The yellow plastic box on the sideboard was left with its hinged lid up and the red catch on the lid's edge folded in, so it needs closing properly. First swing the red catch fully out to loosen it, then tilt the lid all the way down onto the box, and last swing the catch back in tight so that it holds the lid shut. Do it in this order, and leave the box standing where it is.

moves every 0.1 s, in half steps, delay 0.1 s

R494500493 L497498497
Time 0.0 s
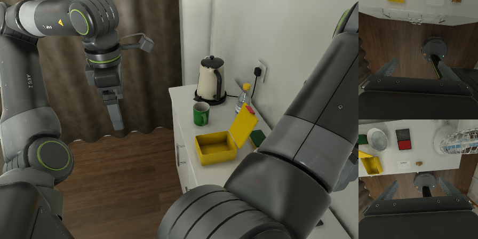C541 R555582317500600500520500402110e507554268 L461587360500600500520500402110e397546392

L498498494
L503500489494498500500
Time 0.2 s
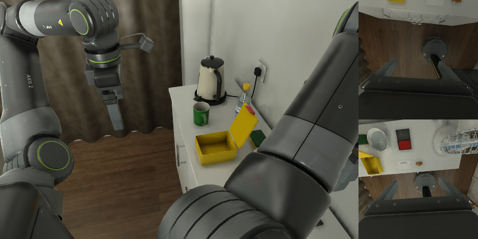C541 R555582317500600500520500402110e507554268 L461587360500600500520500402110e397547392

L510500477483492498500
L519500464472488497500
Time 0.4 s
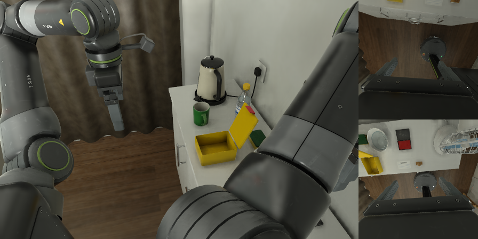C541 R555582316500600500520500402110e507554268 L461588358500600496521496402110e397546392

L527498452462482498500
L534490439452476498500
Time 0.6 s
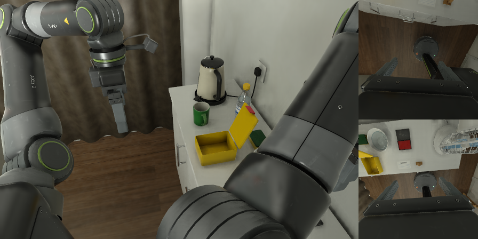C541 R555582317500600500520500402110e507554268 L464588354502599484526484405110e399548394

L542480431440470501500
L550464425430464508500
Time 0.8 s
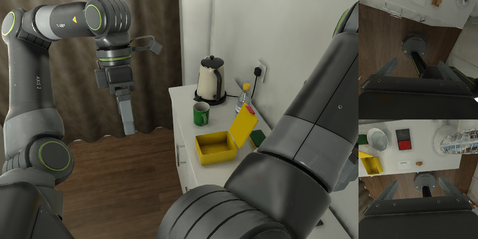C541 R555582317500600500520500402110e507554268 L468586347505594465536466413110e401551396

L559446427419458515500e532542527
L568426437411452523500e541566539
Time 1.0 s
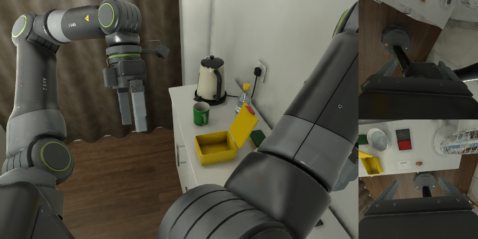C541 R555582317500600500520500402110e507554268 L475582340508581441549446432110e404555399

L578408459400448535500e543578538
L593394490390446547500e539582531
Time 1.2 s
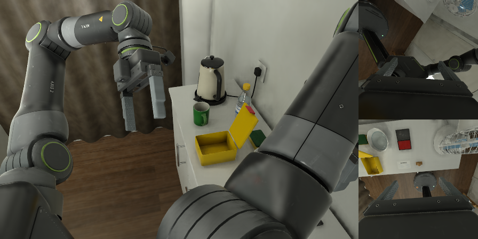C541 R555582316500600500520500402110e507554268 L480576334512564424561435455110e409561403

L607390528383446560500e536590528
L618398572376450570500e533596524
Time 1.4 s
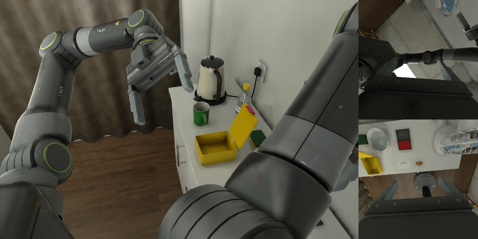C541 R555582317500600500520500402110e507554268 L493562334524523406581442507110e413569406

L627422622368454580500e529604517
L631456660363462586500e521602511
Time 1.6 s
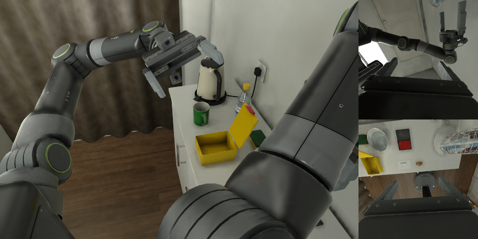C541 R555582317500600500520500402110e507554268 L503553341536495407588467535110e416579409

L619484678370466580500e514582505
L600500674384470570500e506552500
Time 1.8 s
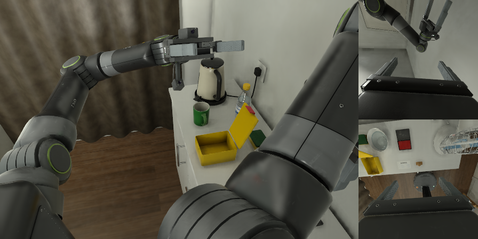C541 R555582317500600500520500402110e507554268 L521548363560460430580531551110e418589410

L578514662395474563500e504530499
L562534651397476558500
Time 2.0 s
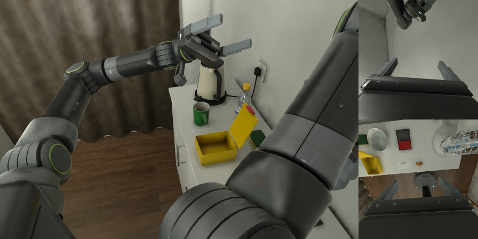C541 R555582317500600500520500402110e507554268 L532549382577453456563569537110e419594410

L551560640399480558500
L539584624401484557500
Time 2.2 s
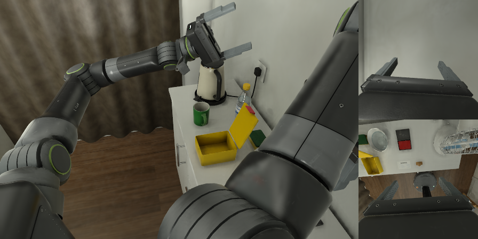C541 R555582317500600500520500402110e507554268 L539554399589459480543590510110e419595410

L526598605405486554500
L513606579408490551500
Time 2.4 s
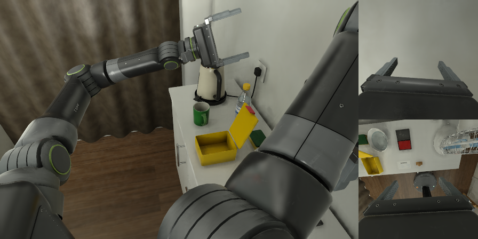C541 R555582317500600500520500402110e507554268 L543564412597475497524594476110e419596410

L502608553411492546500
L494602531419494544500
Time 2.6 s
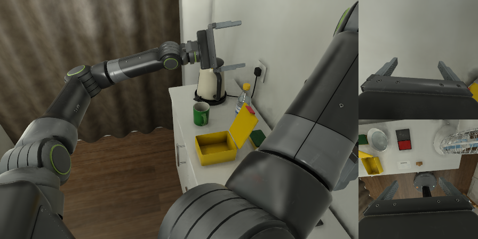C541 R555582317500600500520500402110e507554268 L544576421600493506509583445110e419597410

L487594514426496540500
L481582499431500537500
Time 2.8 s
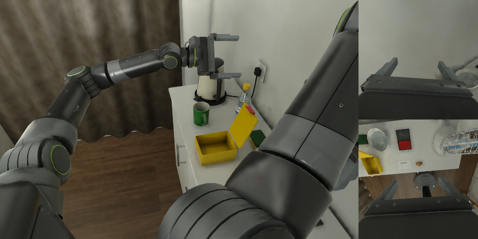C541 R555582317500600500520500402110e507554268 L544587424599511507498563422110e418597410

L479570491438500533500
L479556485447502528500
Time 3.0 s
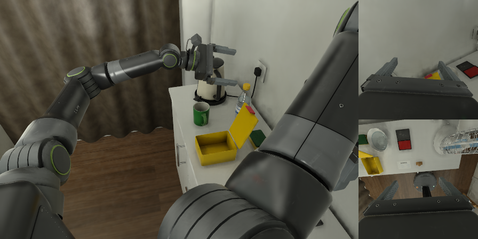C541 R555582317500600500520500402110e507554268 L542596424597525502491540409110e418598410

L480544480457502524500
L480532480465502517500
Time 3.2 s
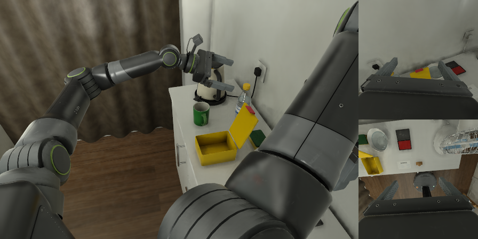C541 R555582317500600500520500402110e507554268 L540603422594535495487521403110e418598410

L483524484473502513500
L486514487480502511500
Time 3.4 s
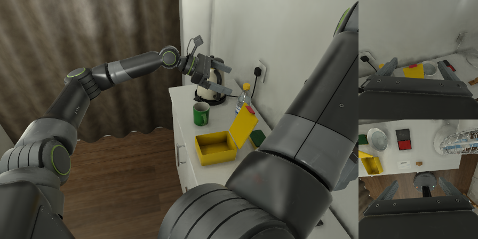C541 R555582317500600500520500402110e507554268 L539606420591539490486507401110e418599410

L491506490489500507500
hold
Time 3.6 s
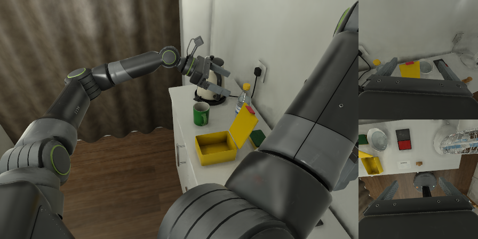C541 R555582317500600500520500402110e507554268 L538608419590542487485500401110e418599410

hold
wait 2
L495496497
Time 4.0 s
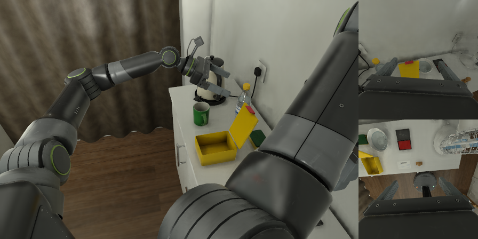C541 R555582317500600500520500402110e507554268 L538608419590542487486500401110e418599410

L495494495
L492494494
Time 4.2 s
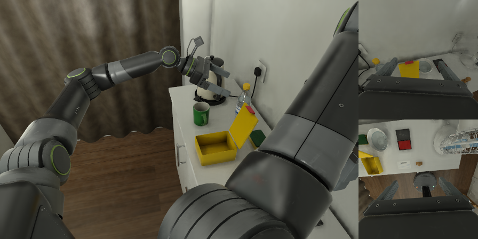C541 R555582317500600500520500402110e507554268 L538608419590542487486500401110e418599410

hold
hold
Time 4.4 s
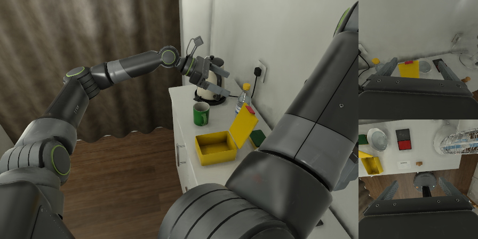C541 R555582317500600500520500402110e507554268 L537607419590542487486500401110e417598410

hold
L511532503501488502460
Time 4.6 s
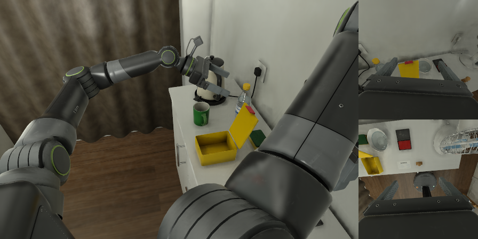C541 R555582317500600500520500402110e507554268 L537607419590542487486500401110e417597410

L527566507501474502460
L534578510501470502460
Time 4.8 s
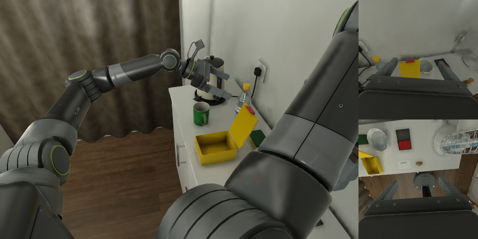C541 R555582317500600500520500402110e507554268 L539613419590543493492500400110e418601410

L532578512501470504460
L530576513501470504472
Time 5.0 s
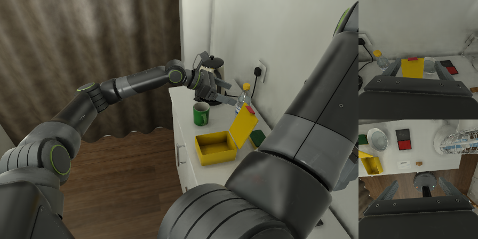C541 R555582317500600500520500402110e507554268 L543621421590544503503500400083e422611409

L528570511501470504500
L516542506501480504500
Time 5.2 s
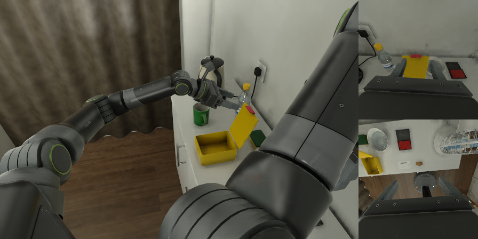C541 R555582317500600500520500402110e507554268 L547630423588545513514500401062e427621406

L502512501
L496498499
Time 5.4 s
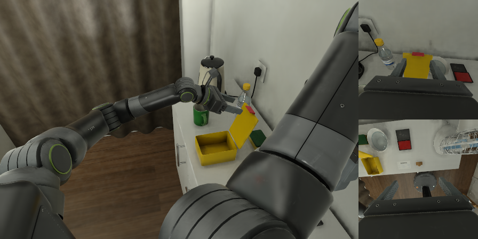C541 R555582317500600500520500402110e507554268 L549634423587547518520500402062e431628403

hold
L499500498501500496500
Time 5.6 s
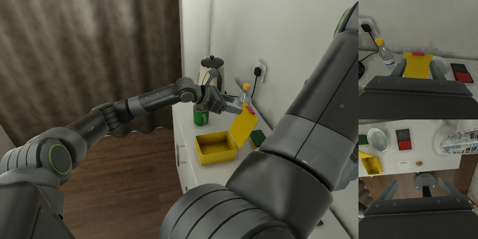C541 R555582317500600500520500402110e507554268 L548634423587547518520500402062e431628403

L519510503504500482500
L537522507507500471500
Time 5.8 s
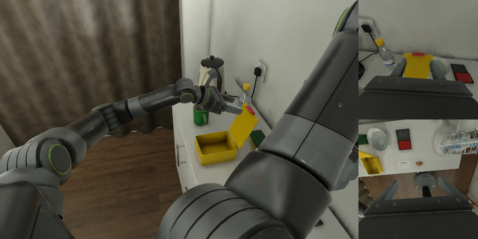C541 R555582317500600500520500402110e507554268 L549634424588544518520500402062e430628403

L545528505507500465500
L543526505507500465500
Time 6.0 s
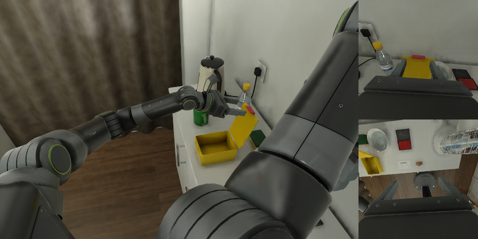C541 R555582317500600500520500402110e507554268 L554638425593533519520500402062e432634400

L532516502505500478500
L518504499502500491500
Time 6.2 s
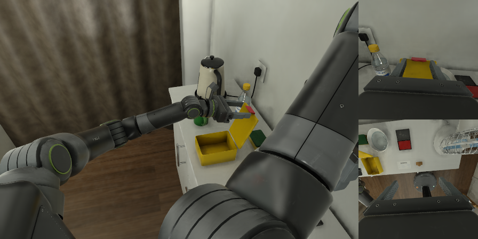C541 R555582317500600500520500402110e507554268 L559641426596521520520500402062e435641395

L508498498
L499498496
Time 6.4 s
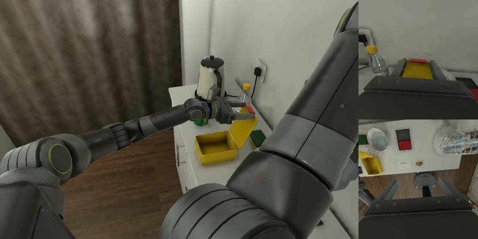C541 R555582317500600500520500402110e507554268 L561641426596519519520500402062e438643394

hold
L497496497500500500468
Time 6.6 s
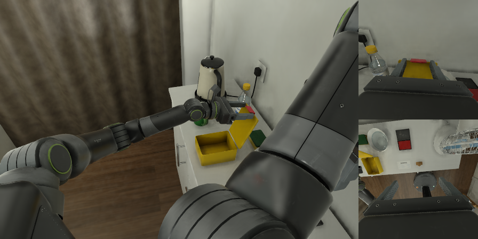C541 R555582317500600500520500402110e507554268 L561641426596519520520500402062e438643394

hold
hold
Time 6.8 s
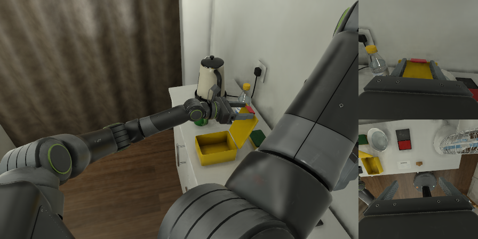C541 R555582317500600500520500402110e507554268 L561641426596519519520500402062e438643394

hold
hold
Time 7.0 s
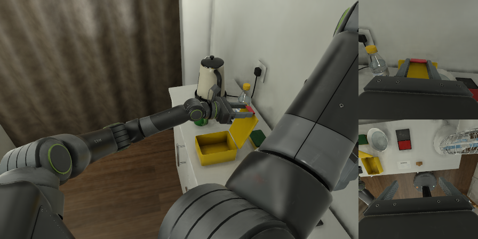C541 R555582317500600500520500402110e507554268 L561641426596519519520500402043e438643394

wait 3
L497496497499500502500
L497496497500500506500
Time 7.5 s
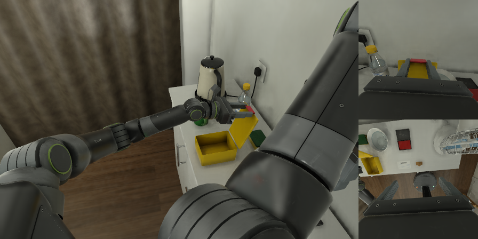C541 R555582317500600500520500402110e507554268 L561641426596519519520500402043e438643394

L497496497499500511500
L497494497495500522500
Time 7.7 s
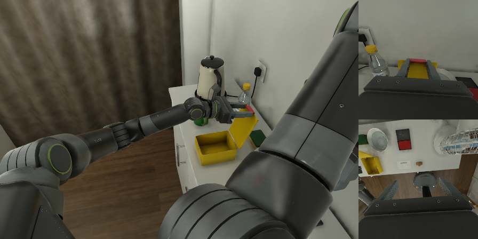C541 R555582317500600500520500402110e507554268 L561641426596522519520500402043e439642394

L499494496494500533500
L501494496493500535500
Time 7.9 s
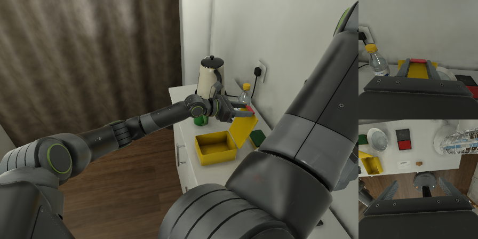C541 R555582317500600500520500402110e507554268 L561641426594529519520500402043e440640395

L499494498493500535500
L499494498493500535500
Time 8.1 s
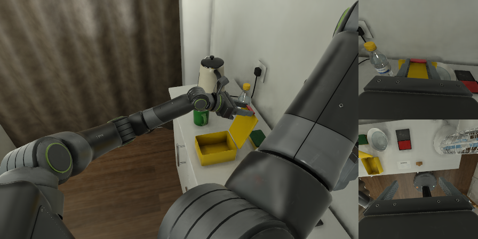C541 R555582317500600500520500402110e507554268 L561641426590539518520500402043e444637396

L499494498493500537500
L499494496493500535500
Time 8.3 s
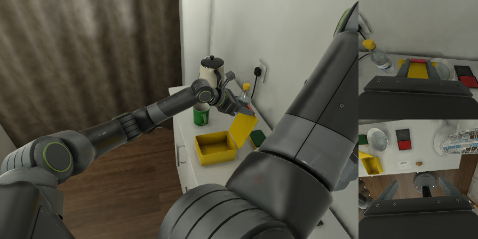C541 R555582317500600500520500402110e507554268 L561640426582555517520500402043e449634397

L499494496495500535500
L497494497493500535500
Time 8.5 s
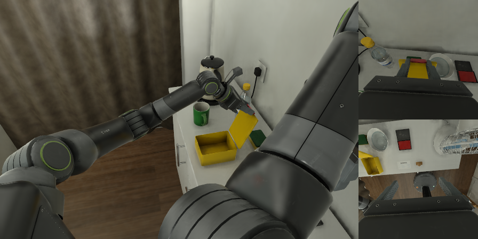C541 R555582317500600500520500402110e507554268 L561640426574566515520500402043e456630396

L495494497493500537500
L493492498493498537500
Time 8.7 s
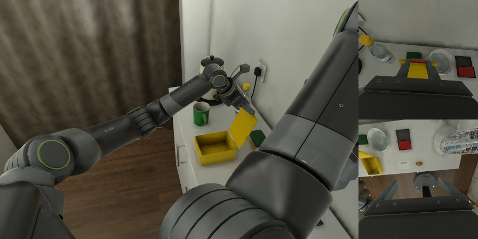C541 R555582317500600500520500402110e506554268 L561639426564576513519500402043e463626394

L493492496493498535500
L490490494495500535500
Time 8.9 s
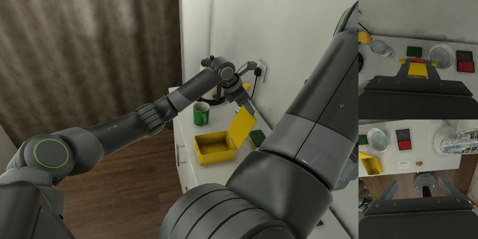C541 R555582317500600500520500402110e506554268 L561639426552585510520500402043e471622392

L488490495493500537500
L486492495493500537500
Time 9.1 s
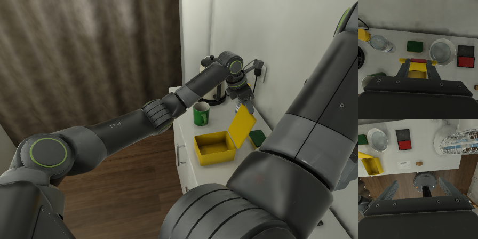C541 R555582317500600500520500402110e506554268 L560638426540591508520500402043e478616390

L488492493494500533500
L490494492497500519500
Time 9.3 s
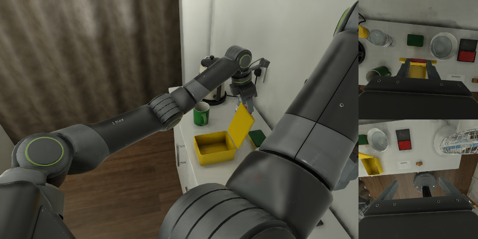C541 R555582317500600500520500402110e506554268 L559638426530595506520500402043e485608386

hold
L493496498
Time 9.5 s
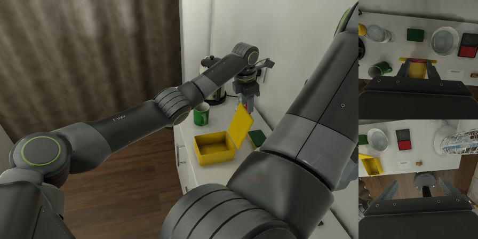C541 R555582317500600500520500402110e506554268 L559638425519598503519500402043e489602384

hold
L495496495502500499509
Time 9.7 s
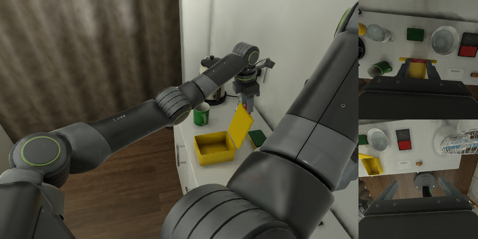C541 R555582317500600500520500402110e506554268 L558637425518598503519500402043e489602384

L492496494
L486494493
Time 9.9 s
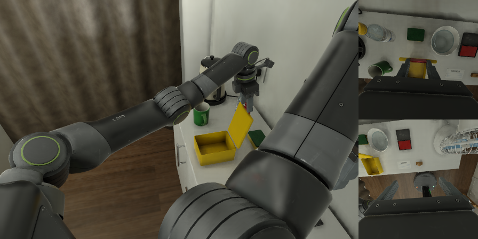C541 R555582317500600500520500402110e506554268 L558637426518598503520500402043e489603384

L473492493502498491500
L462490489503498487509
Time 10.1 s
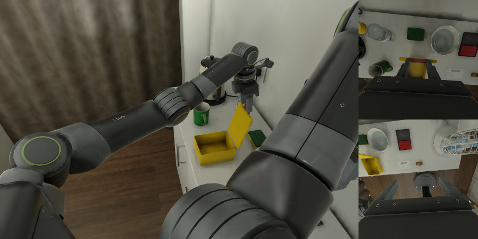C541 R555582317500600500520500402110e506554268 L557637425518598504519500402043e488604384

L445490488500500494509
L436492484499502502500
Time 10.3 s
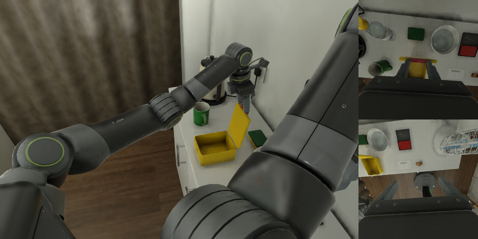C541 R555582317500600500520500402110e506554268 L554636424523597505520501402043e481611388

L431496483498502507509
L431502481498500507500
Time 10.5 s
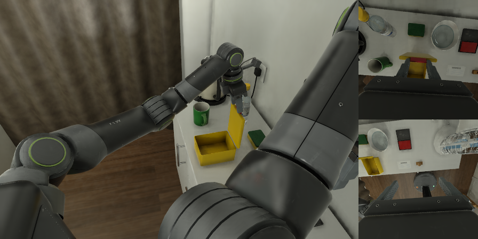C541 R555582317500600500520500402110e506554268 L547636423523597505520500402044e475615392

L429510483498500507500
L428516486498500509500
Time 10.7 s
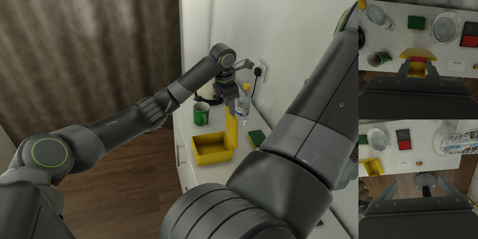C541 R555582317500600500520500402110e506554268 L540636421521598504520500402044e469618395

L430524487498500509500
L435530488498500509500
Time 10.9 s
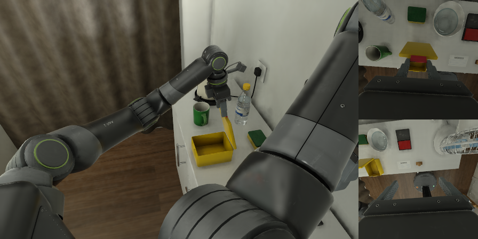C541 R555582317500600500520500402110e507554268 L532638420518598504520500402044e462620398

L441536487498500509509
L443540486498500509500
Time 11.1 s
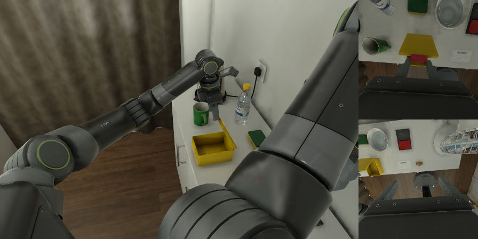C541 R555582317500600500520500402110e507554268 L527640419515599504519501402044e455622400

L445544488498500509509
L449548488497500511500
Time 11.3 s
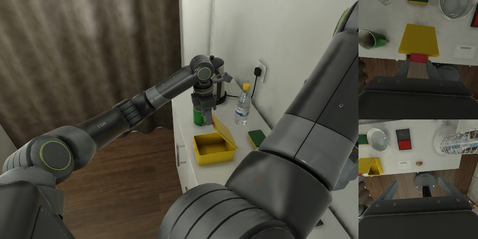C541 R555582317500600500520500402110e507554268 L519646417512599503520500402044e449624401

L456550489497500511500
L461552492499500513500
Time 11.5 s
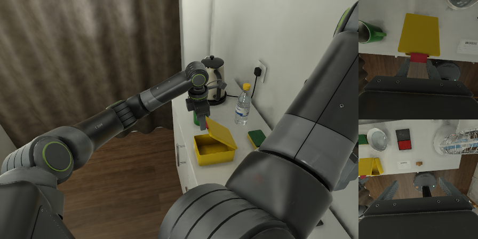C541 R555582317500600500520500402110e507554268 L514651416508600501520500402044e443626402

L467554492499500513500
L473554493497500513500
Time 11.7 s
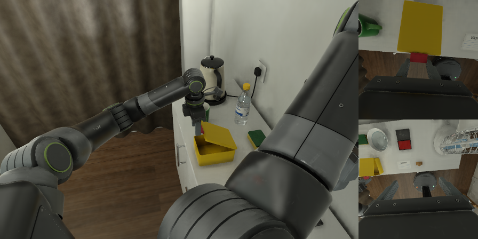C541 R555582317500600500520500402110e507554268 L510657416503600501519500402044e440628402

L480548493497500511500
L484542494499498511500
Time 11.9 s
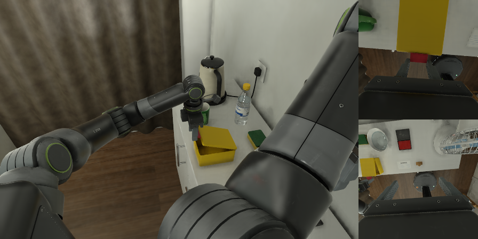C541 R555582317500600500520500402110e507554268 L507664415498600499519500402044e439632400

L488536495501500510500
L493528498500500508500
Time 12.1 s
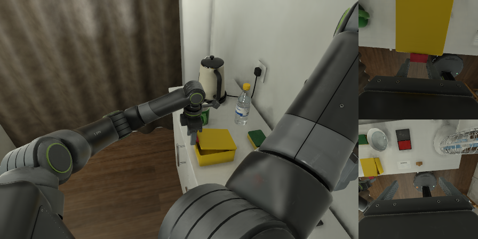C541 R555582317500600500520500402110e507554268 L505669415494600498520499402044e440634399

L495520497
L495514497501500502500
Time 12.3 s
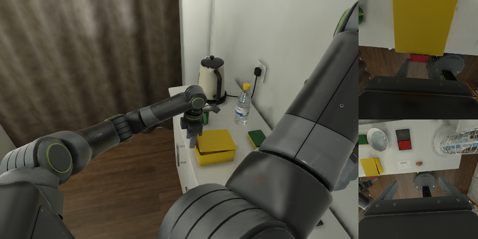C541 R555582317500600500520500402110e507554268 L504673414491600498520500402044e441637397

L497510497
L498508499
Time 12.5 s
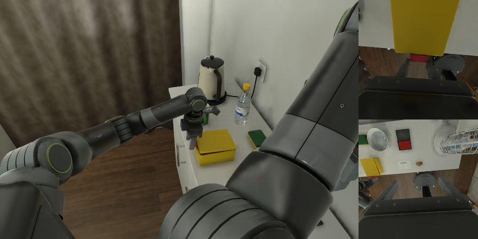C541 R555582317500600500520500402110e507554268 L504674414490599498520500402044e441638396

L498504499
L498502499
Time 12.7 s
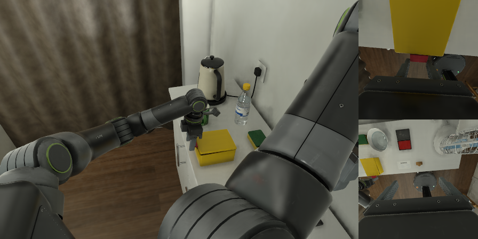C541 R555582317500600500520500402110e507554268 L504676414490599498520500402044e441638396

hold
hold
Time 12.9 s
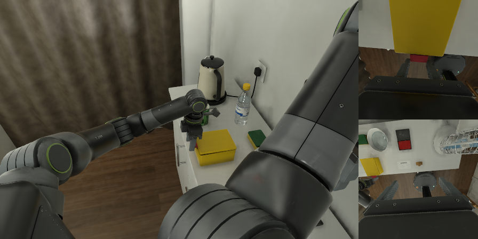C541 R555582317500600500520500402110e507554268 L504676414490599498520500402044e441639396

L497498497
hold
L498498499500500500507
hold
L499500498
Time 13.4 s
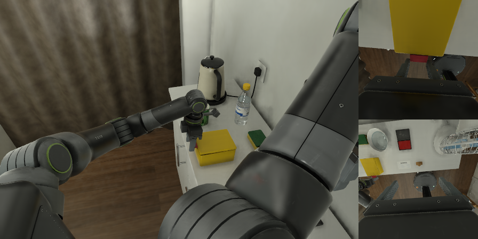C541 R555582317500600500520500402110e507554268 L504676414490599498520500402044e441639396

L499502496
L497502497
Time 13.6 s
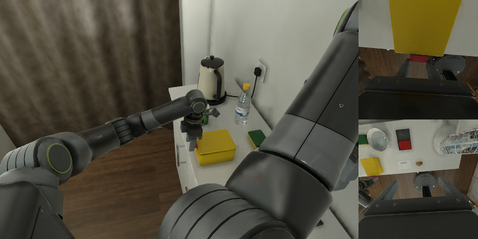C541 R555582317500600500520500402110e507554268 L504677415490599498520500402043e441639396

hold
L497500497
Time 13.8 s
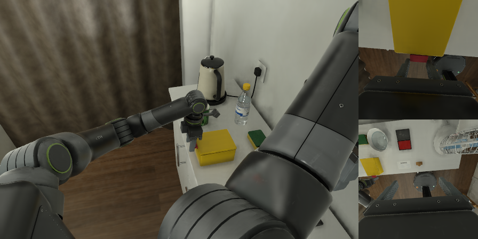C541 R555582317500600500520500402110e507554268 L504677414490599498520500402043e441639396

L497502497
L499502498501500498500
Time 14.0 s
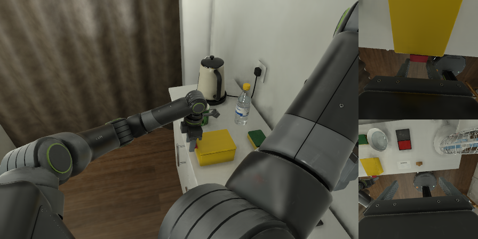C541 R555582317500600500520500402110e507554268 L504677414490599498520500402043e441639396

L499506498504500484500
L500508500506500469500
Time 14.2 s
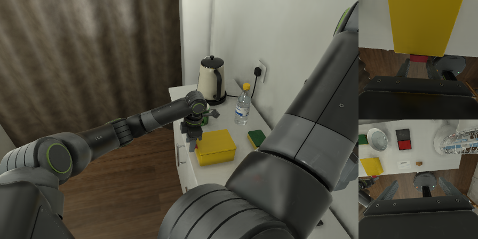C541 R555582317500600500520500402110e507554268 L504678414491600498520500402043e440639396

L500508500507500463500
L499506498507500463500
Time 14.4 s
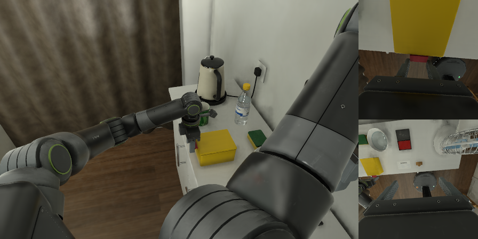C541 R555582317500600500520500402110e507554268 L505679415502600501520500402043e433638397

L501506498507500463500
L504506499507500463500
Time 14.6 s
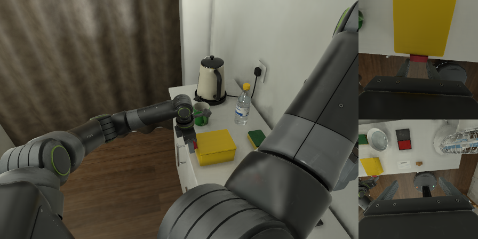C541 R555582317500600500520500402110e507554268 L505680415516599504520500402043e425636399

L504504499507500463500
L504504499506500461500
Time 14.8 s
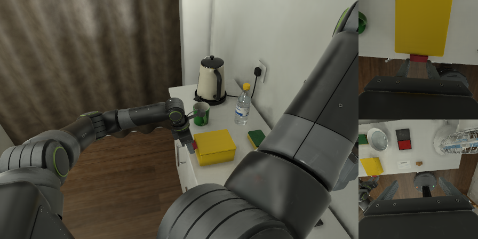C541 R555582317500600500520500402110e507554268 L505680415529595506520500402043e417634400

L504504499508500461500
L504502499507500463500
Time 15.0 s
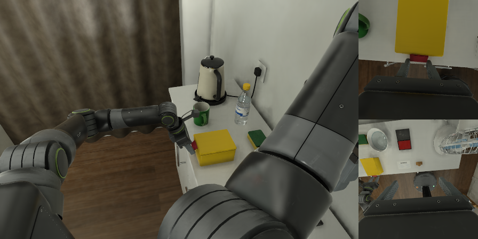C541 R555582317500600500520500402110e507554268 L506681415543590509519500402043e410631401

L504502499507500463500
L506502500508500461500
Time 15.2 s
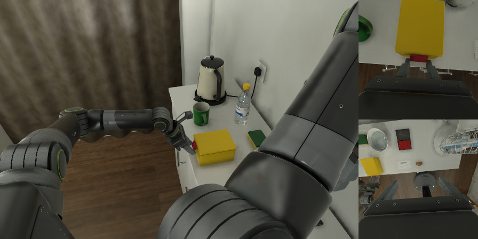C541 R555582317500600500520500402110e507554268 L507682415555583511520500402043e404629400

L506502498508500461500
L506500498507500463500
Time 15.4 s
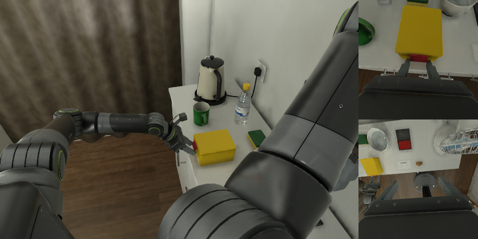C541 R555582317500600500520500402110e507554268 L508682415567573513520500402043e399630399

L506500498507500463500
L506500498509498463500
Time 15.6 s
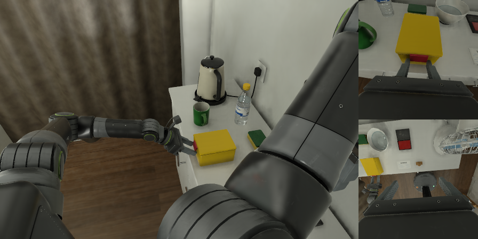C541 R555582317500600500520500402110e507554268 L508682415576563515519500402043e395632396

L506500498509498463500
L506500498507500465500
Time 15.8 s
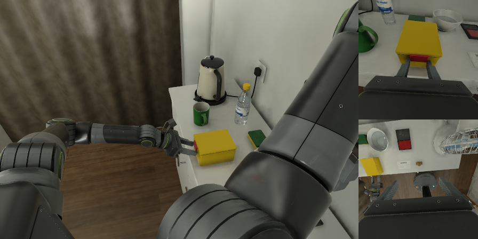C541 R555582317500600500520500402110e507554268 L509683416583554517520500402043e393637393

L502500499503500479500
R494502493
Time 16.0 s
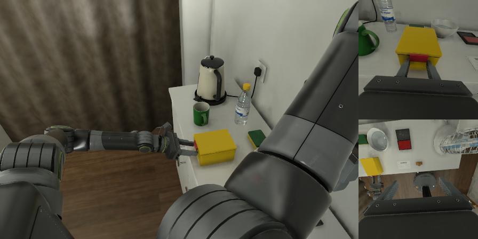C541 R555582317500600500520500402110e507554268 L510683416591538518520500402044e392641389

hold
hold
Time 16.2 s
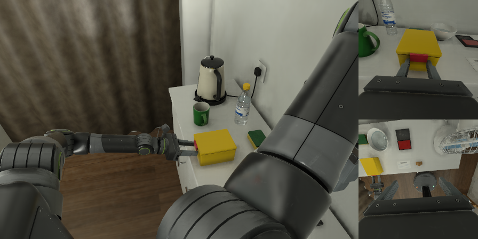C541 R555582316500600500520500402110e507554268 L510683416592535519520500402043e391643388

L499496496500500500500
hold
hold
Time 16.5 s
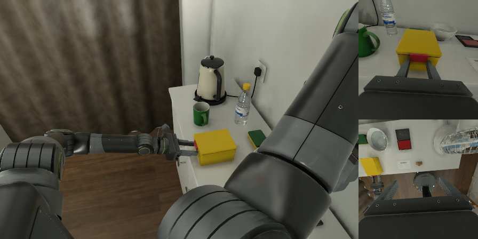C541 R555582317500600500520500402110e507554268 L510683416592534518520500402043e391643388

hold
L498494494500500500500
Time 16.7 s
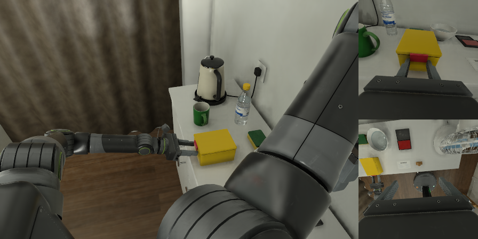C541 R555582317500600500520500402110e507554268 L510683416592534518520500402043e391643388

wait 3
L497494495500500500515
hold
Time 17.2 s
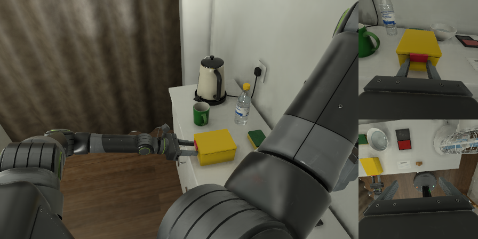C541 R555582317500600500520500402110e507554268 L510683416592534518520500402043e391642388

hold
hold
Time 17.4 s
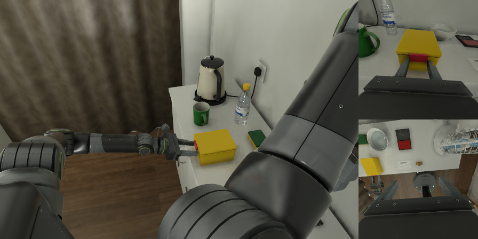C541 R555582317500600500520500402110e507554268 L510683416592534518519500402055e391642388

L498496494500500500540
L488494493499500504540
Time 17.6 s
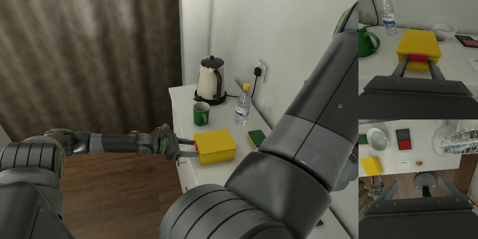C541 R555582317500600500520500402110e507554268 L510682416592534518519500402058e391642388

L471488491500498508537
L458478488500498508500
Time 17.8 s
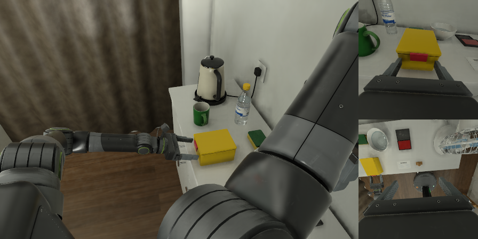C541 R555582317500600500520500402110e507554268 L509682416591536518519500402094e391641389

L453468486498498509500
L451462486498500509500
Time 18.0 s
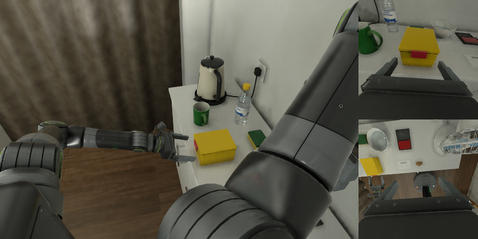C541 R555582317500600500520500402110e507554268 L504680415590540518520500402110e387636391

L453462487498500509500
L458464490498500507500
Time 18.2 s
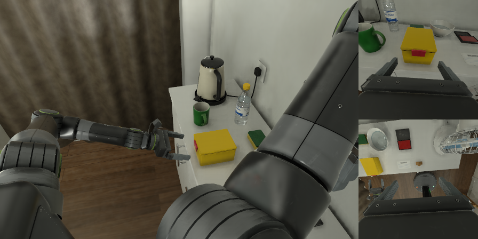C541 R555582317500600500520500402110e507554268 L499676414588543518520501402110e384626394

L464466491497500505500
L478478493499500502500
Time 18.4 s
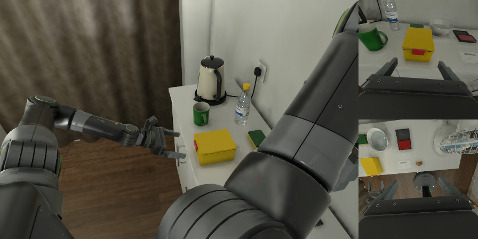C541 R555582317500600500520500402110e507554268 L495673413587546518520501402110e383616398

L491490496
hold
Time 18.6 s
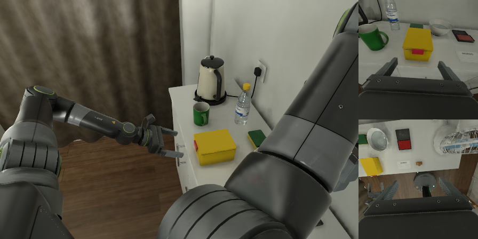C541 R555582316500600500520500402110e507554268 L494671412587546518520500402110e383608400

hold
hold
hold
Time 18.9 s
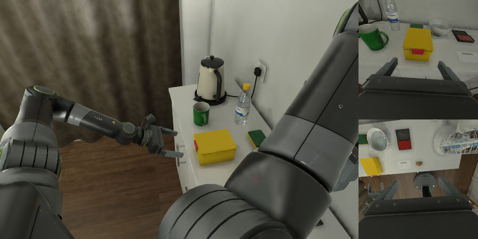C541 R555582317500600500520500402110e507554268 L494671412587546518520500402110e383608400

hold
hold
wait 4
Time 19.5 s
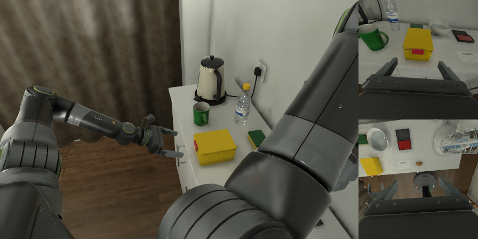C541 R555582317500600500520500402110e507554268 L494671412587546518520500402110e383608400

hold
hold
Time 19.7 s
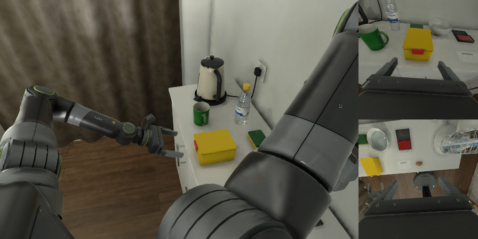C541 R555582317500600500520500402110e507554268 L494671412587546518520500402110e383608400

hold
hold
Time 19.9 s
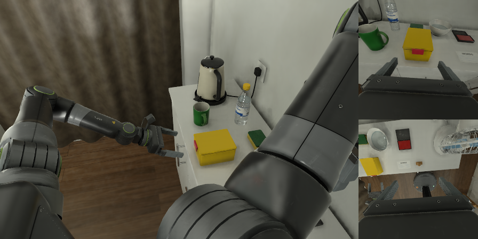C541 R555582317500600500520500402110e507554268 L494671412587546518520500402110e383608400

done
